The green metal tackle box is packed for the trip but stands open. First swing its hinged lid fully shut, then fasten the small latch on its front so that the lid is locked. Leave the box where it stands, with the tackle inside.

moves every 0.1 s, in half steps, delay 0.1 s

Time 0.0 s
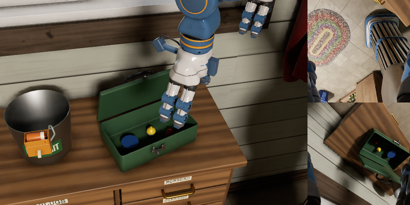C542 R569605453500600500447500415115t500428616i515570617m485570617e639518451 L519612382500600500553500585115t500572616i515429617m485429617e580522351

hold
L490504513501504506500
L476510535506510517500
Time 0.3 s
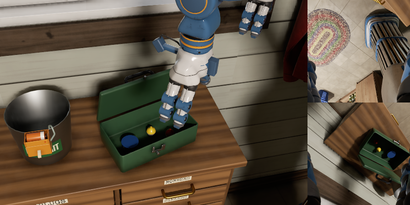C542 R569605453500600500447500415115t500428616i515570617m485570617e639518451 L519612383499600500553500585115t500572616i515429617m485429617e580522351

L463514554507516525500
L458516564509518529500
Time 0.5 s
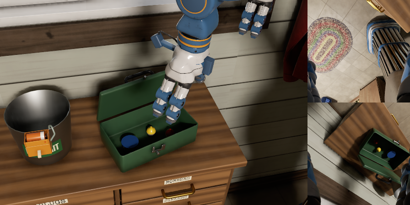C542 R569605453500600500447500415115t500428616i515570617m485570617e639518451 L515613388492600503557502582115t500572616i515429617m485429617e580523352

R502498500 L456520567509518529500
L454522567509520529500
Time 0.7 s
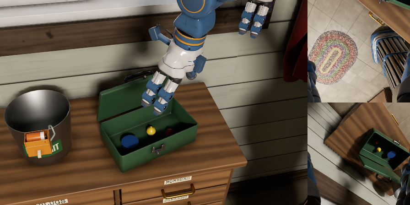C542 R569605454500600500447500415115t500428616i515570617m485570617e639518451 L510616395481598507562506578115t500572616i515429617m485429617e578523355

L454524569510520531500
L453526571510520531500
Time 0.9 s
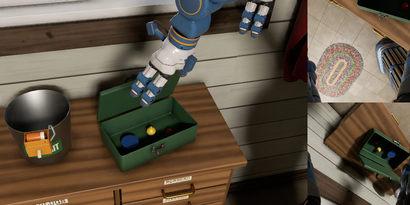C542 R569605453500600500447500415115t500428616i515570617m485570617e639518451 L505618403472595512567511573115t500572616i515429617m485429617e576525358

L453530573511520529500
L453532577511518529500
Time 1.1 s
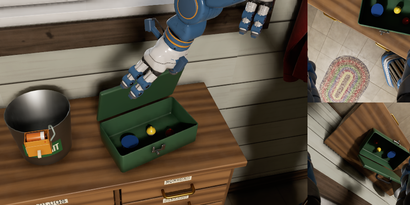C542 R569605453500600500447500415115t500428616i515570617m485570617e639518451 L500621410462591518571516569115t500572616i515429617m485429617e574528363

L453536577510518531500
L455540577508520531500
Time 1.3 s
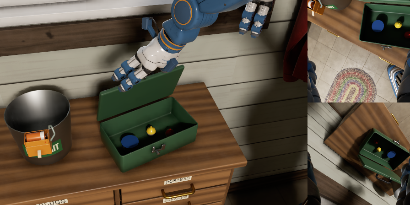C542 R569605453500600500447500415115t500428616i515570617m485570617e639518451 L495625419454585524573521564115t500572616i515429617m485429617e571531368

L457542574509518529500
L457544572509516527500
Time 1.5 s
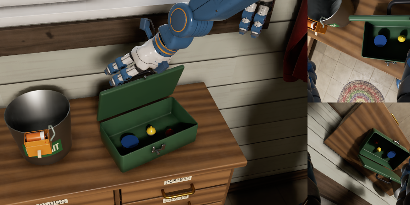C542 R569605453500600500447500415115t500428616i515570617m485570617e639518451 L490630428447579530575528560115t500572616i515429617m485429617e569536376

L463540560507514523500
L472532547506510517500
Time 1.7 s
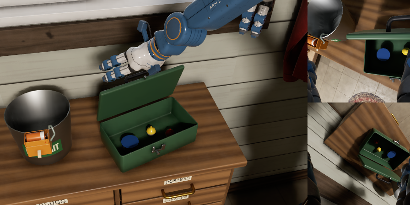C542 R569605453500600500447500415115t500428616i515570617m485570617e639518451 L485635435442573536576533556115t500572616i515429617m485429617e568542385

L483520528503506510500
L495508511
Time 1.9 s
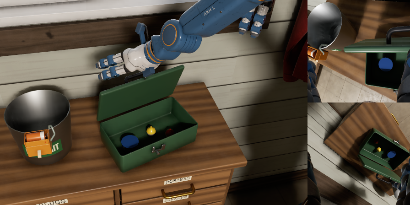C542 R569605454500600500447500415115t500428616i515570617m485570617e639518451 L483638439440570539576535555115t500572616i515429617m485429617e567548390

hold
L502498500502500502500
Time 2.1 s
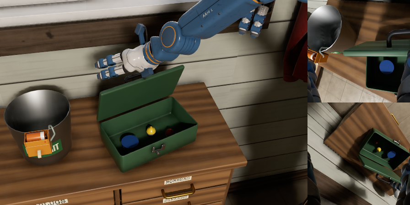C542 R569605453500600500447500415115t500428616i515570617m485570617e639518451 L482639440439569539576537554115t500572616i515429617m485429617e566550392

hold
L500500498500500500500
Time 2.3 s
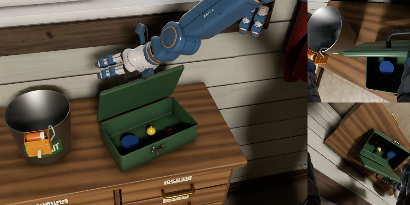C542 R569605453500600500447500415115t500428616i515570617m485570617e639518451 L482639441438568540576537554115t500572616i515429617m485429617e567550392

hold
hold
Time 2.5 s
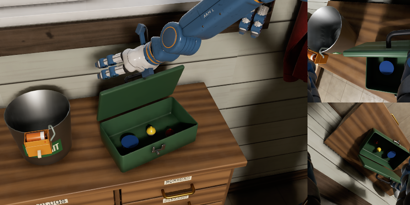C542 R569605454500600500447500415115t500428616i515570617m485570617e639518451 L482639441439568540576537554115t500572616i515429617m485429617e567550393

L493504507
L481512522
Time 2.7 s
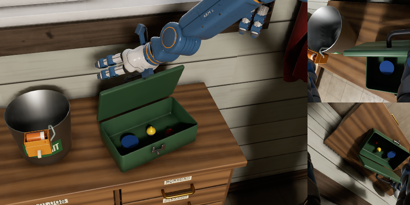C542 R569605453500600500447500415115t500428616i515570617m485570617e639518451 L482639441439568540576537554115t500572616i515429617m485429617e567550392

R500500500 L476522529
L479532528500498500500
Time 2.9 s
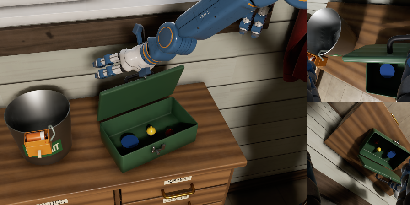C542 R569605453500600500447500415115t500428616i515570617m485570617e639518451 L480641444439568540576537554115t500572616i515429617m485429617e565553393

L488536521
L495534511
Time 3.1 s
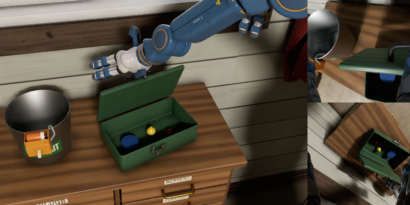C542 R569605453500600500447500415115t500428616i515570617m485570617e639518451 L477645447439568539575537554115t500572616i515429617m485429617e563558394

L505530493
L518528470
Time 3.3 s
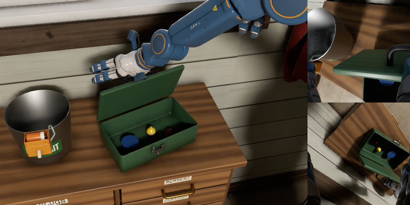C542 R569605453500600500447500415115t500428616i515570617m485570617e639518451 L477649447438568539575537555115t500572616i515429617m485429617e562562396

L527530455e514490516
L533536445e516494520
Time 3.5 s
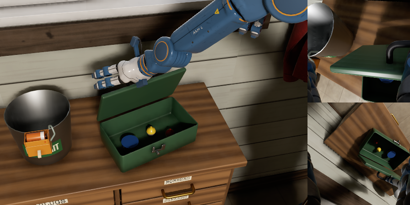C542 R569605453500600500447500415115t500428616i515570617m485570617e639518451 L479651443438568540575536555115t500572615i515429617m485429617e563562397

L532542447502500502500
L530546449505500505500
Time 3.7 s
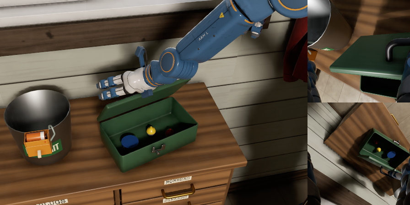C542 R569605453500600500447500415115t500428616i515570617m485570617e639518451 L483656437439568540576536555115t500572616i515429617m485429617e565561398

L530550449511500507500
L530554449517500510500
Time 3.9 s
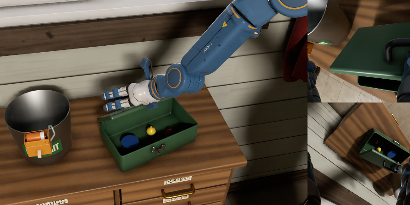C542 R569605454500600500447500415115t500428616i515570617m485570617e639518451 L486661432437566542575536556115t500572616i515429617m485429617e565562400

L526554453521500512500
L521554460522500515500e482562500
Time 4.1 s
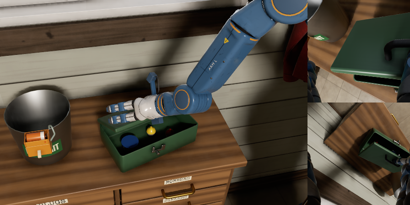C542 R569605453500600500447500415115t500428616i515570617m485570617e639518451 L489667426435560547573535558115t500572616i515429617m485429617e564566401

L518552470521500512500
L514546480517500510500
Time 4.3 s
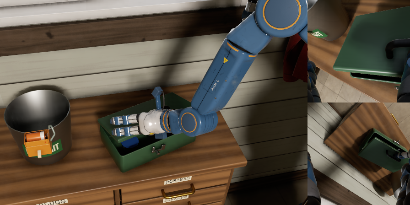C542 R569605453500600500447500415115t500428616i515570617m485570617e639518451 L492673422432552551572534561115t500572616i515429617m485429617e562573400

L510536487511500507500
L507526491507500505500
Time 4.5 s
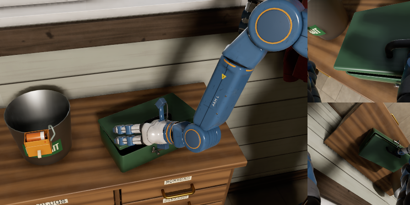C542 R569605453500600500447500415115t500428616i515570617m485570617e639518451 L493677420430548554571533563115t500572616i515429617m485429617e560580399

L505518495
L502512496504500500500
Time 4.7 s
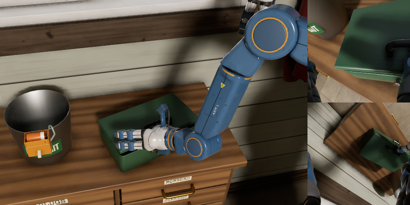C542 R569605453500600500447500415115t500428616i515570617m485570617e639518451 L493681419429545555570532564115t500572616i515429617m485429617e559584398

L502508498
L500504498
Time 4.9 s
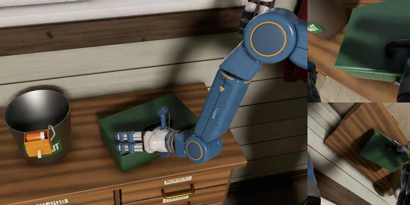C542 R569605453500600500447500415115t500428616i515570617m485570617e639518451 L494682419429544556570531564115t500572616i515429617m485429617e558585398

L500502498
L502504498
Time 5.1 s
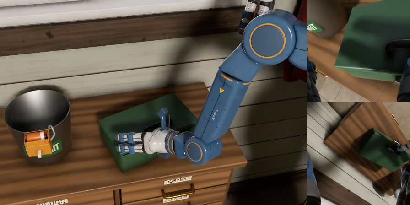C542 R569605453500600500447500415115t500428616i515570617m485570617e639518451 L493682419429544556570531564115t500572616i515429617m485429617e558586397

L502504500502500502500
L500502500
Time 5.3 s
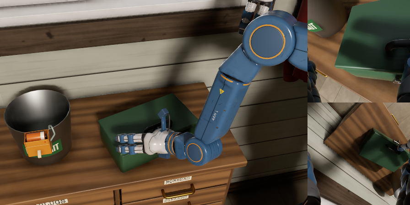C542 R569605453500600500447500415115t500428616i515570617m485570617e639518451 L494683418429544556570531564115t500572616i515429617m485429617e558587397

L500502498
L500504498
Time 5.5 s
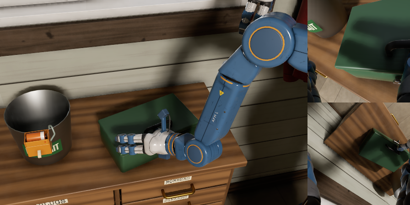C542 R569605453500600500447500415115t500428616i515570617m485570617e639518451 L494683418429543556570531564115t500572616i515429617m485429617e558587397

L502504498
L502506496
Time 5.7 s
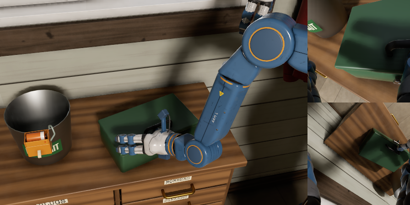C542 R569605453500600500447500415115t500428616i515570617m485570617e639518451 L494683418429543556570531564115t500572615i515429617m485429617e558588397

L507502489e503504506
L513498477
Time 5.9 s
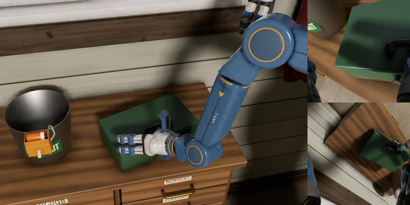C542 R569605453500600500447500415115t500428616i515570617m485570617e639518451 L494683418429542556570531565115t500572616i515429617m485429617e558588397

L524500469
L534506464500500502500
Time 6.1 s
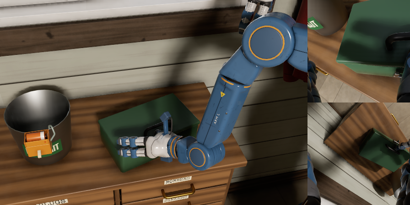C542 R569605454500600500447500415115t500428616i515570617m485570617e639517451 L496683415429543556570531564115t500572616i515429617m485429617e558587397

L538524466
L533544474
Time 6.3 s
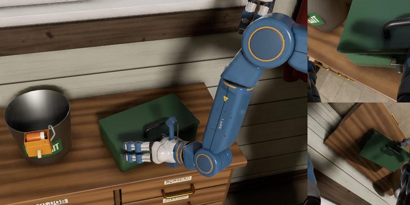C542 R569605453500600500447500415115t500428616i515570617m485570617e639517451 L500684411429542556570531565115t500572616i515429617m485429617e557587396

L520556486e499556494
L507560495502500500500e501562492
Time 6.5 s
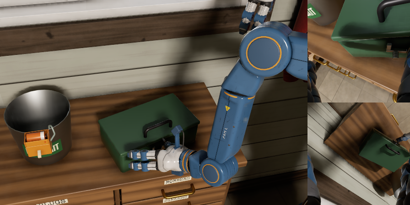C542 R569605453500600500447500415115t500428616i515570617m485570617e639517451 L503690409429542556570532564115t500572616i515429617m485429617e557592395

L500556498e503558492
L496546500
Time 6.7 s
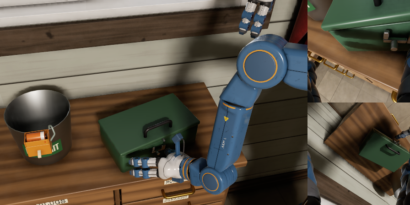C542 R569605454500600500447500415115t500428616i515570617m485570617e639518451 L503697409429542557570531565115t500572616i515429617m485429617e557598394

L498532500
hold
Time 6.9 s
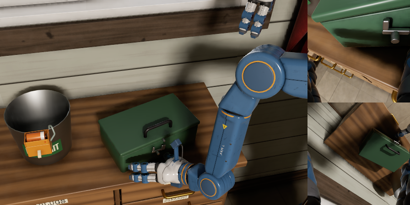C542 R569605453500600500447500415115t500428616i515570617m485570617e639518451 L503701409429542557570531565115t500572616i515429617m485429617e557604393

hold
L500498500
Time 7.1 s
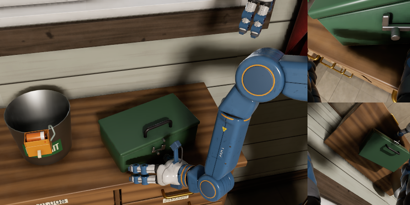C542 R569605453500600500447500415115t500428616i515570617m485570617e639518451 L503703409429542556570531565115t500572616i515429617m485429617e557606393

hold
L498500500
L488500503
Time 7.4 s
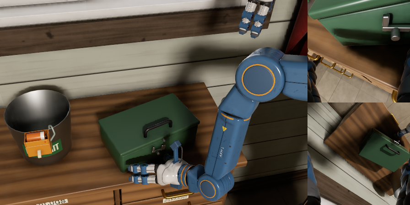C542 R569605453500600500447500415115t500428616i515570617m485570617e639518451 L502702409429542556570531565115t500572616i515429617m485429617e557606393

L477498503
L474492501
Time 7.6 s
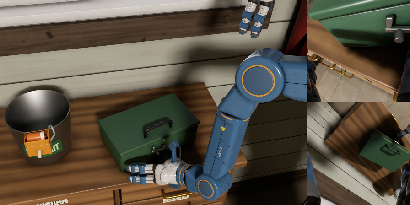C542 R569605453500600500447500415115t500428616i515570617m485570617e639518451 L500703409429542556570531565115t500572616i515429617m485429617e557606393

L476488497
L480482496
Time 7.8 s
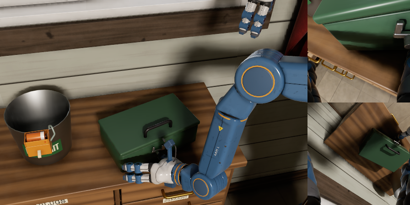C542 R569605453500600500447500415115t500428616i515570617m485570617e639518451 L498702409429542556570531565115t500572616i515429617m485429617e557606392

L485476494
L491472495
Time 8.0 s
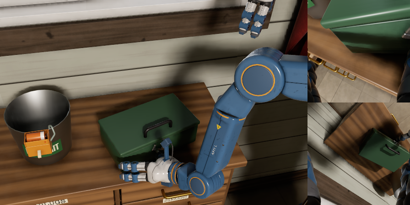C542 R569605453500600500447500415115t500428616i515570617m485570617e639518451 L495700409429542556570531565115t500572615i515429617m485429617e556604391

L496472498
L500474500
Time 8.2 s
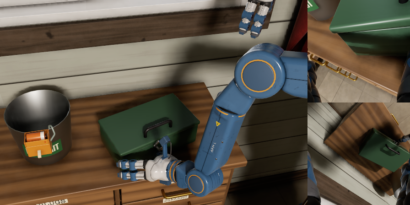C542 R569605453500600500447500415115t500428616i515570617m485570617e639518451 L495697408429542556570531565115t500572615i515429617m485429617e556602391

L504476502e501480508
L506480503e505482513
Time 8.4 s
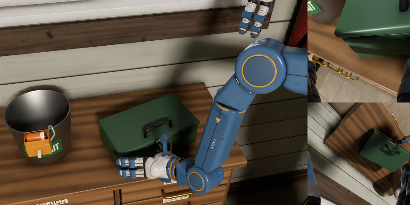C542 R569605453500600500447500415115t500428616i515570617m485570617e639518451 L495694408429542556570531565115t500572616i515429617m485429617e555599391

L508486503
L506490503
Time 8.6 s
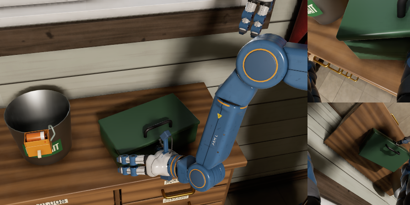C542 R569605453500600500447500415115t500428616i515570617m485570617e639518451 L495692408429542556570531565115t500571616i515429617m485429617e556597392

L504494502
L504496502
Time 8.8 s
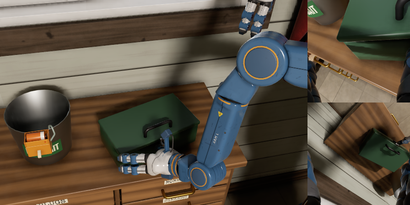C542 R569605453500600500447500415115t500428616i515570617m485570617e639518451 L496691408429542556569531565115t500571616i515429617m485429617e556596393

hold
Lt500502499
hold
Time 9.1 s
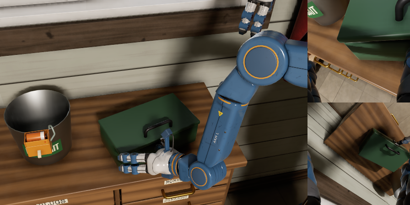C542 R569605453500600500447500415115t500428616i515570617m485570617e639518451 L496691409429542556570531565115t500571616i515429617m485429617e556595393

hold
L501500492t500503499
L500498482
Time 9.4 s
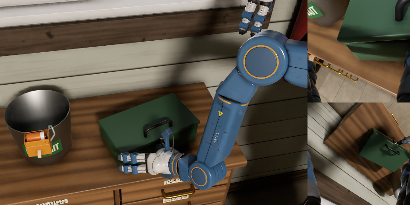C542 R569605453500600500447500415115t500428616i515570617m485570617e639518451 L496691409429542556570531565115t500571616i515429617m485429617e556595393

L510488469
L527472461498500500500t500499500
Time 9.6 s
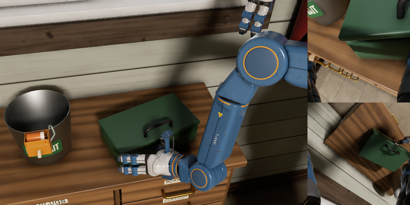C542 R569605454500600500447500415115t500428616i515570617m485570617e639518451 L496691407429542557570531565115t500572615i515429617m485429617e555595392

L541454460496500498500
L550442468493502495500e507432511
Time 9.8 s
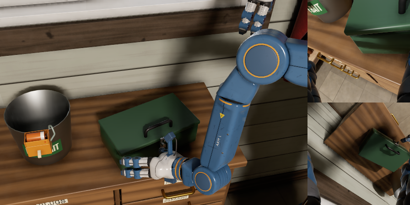C542 R569605453500600500447500415115t500428616i515570617m485570617e639518451 L498689404429542556570531565115t500573615i515429617m485429617e555592391

L551432476489500495500e518420522
L548424482485500492500e524406519
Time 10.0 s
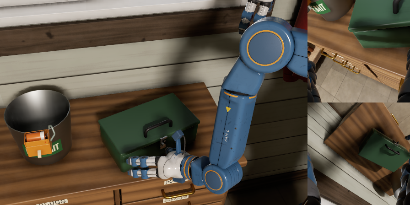C542 R569605453500600500447500415115t500428616i515570617m485570617e639518451 L504682399430545555570532563115t500571615i515429617m485429617e555585392

L540428487485500492500e527410513
L529442493489500493500e529426513
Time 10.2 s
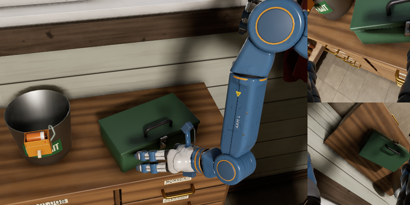C542 R569605454500600500447500415115t500428616i515570617m485570617e639518451 L509674397431550552571533562115t500571615i515429617m485429617e558574394

L518464498493500495500
L506484499496500498500
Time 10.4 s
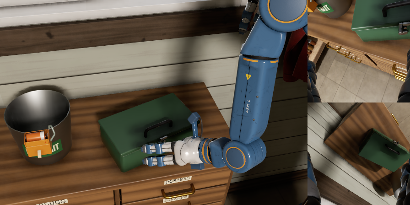C542 R569605453500600500447500415115t500428616i515570617m485570617e639518451 L513667396433554550572534560115t500571615i515429617m485429617e561566396

hold
hold
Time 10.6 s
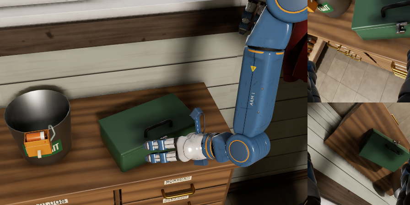C542 R569605453500600500447500415115t500428616i515570617m485570617e639518451 L514665396433556549572534560115t500571615i515429617m485429617e562563396

hold
hold
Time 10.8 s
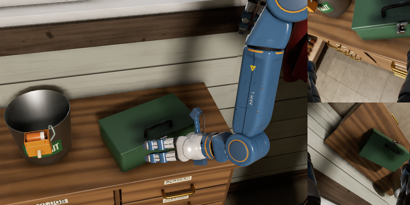C542 R569605453500600500447500415115t500428616i515570617m485570617e639518451 L514665396433556549573534560115t500571615i515429617m485429617e562563396

hold
hold
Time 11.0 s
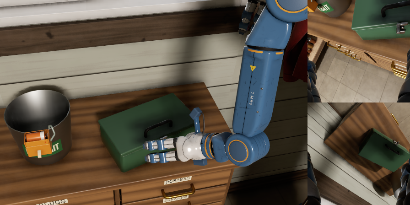C542 R569605453500600500447500415115t500428616i515570617m485570617e639518451 L514665396433556549573534560115t500571615i515429617m485429617e562563396

hold
hold
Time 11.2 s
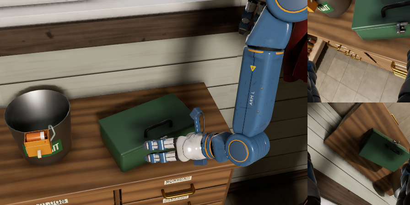C542 R569605453500600500447500415115t500428616i515570617m485570617e639518451 L514665396433556549573534560115t500571615i515429617m485429617e562563396

hold
hold
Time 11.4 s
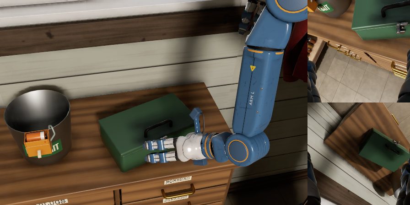C542 R569605453500600500447500415115t500428616i515570617m485570617e639518451 L514665396433556549573534560115t500571615i515429617m485429617e562563396

hold
hold
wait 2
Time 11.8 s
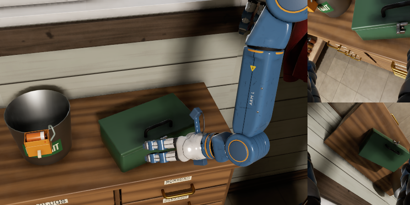C542 R569605453500600500447500415115t500428616i515570617m485570617e639518451 L514665396433556549573534560115t500571615i515429617m485429617e562563396

hold
hold
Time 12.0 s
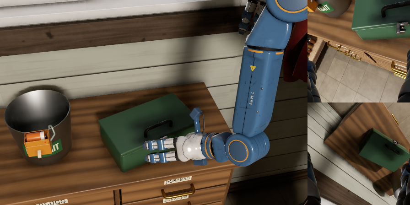C542 R569605453500600500447500415115t500428616i515570617m485570617e639518451 L514665396433556549573534560115t500571615i515429617m485429617e562563396

done
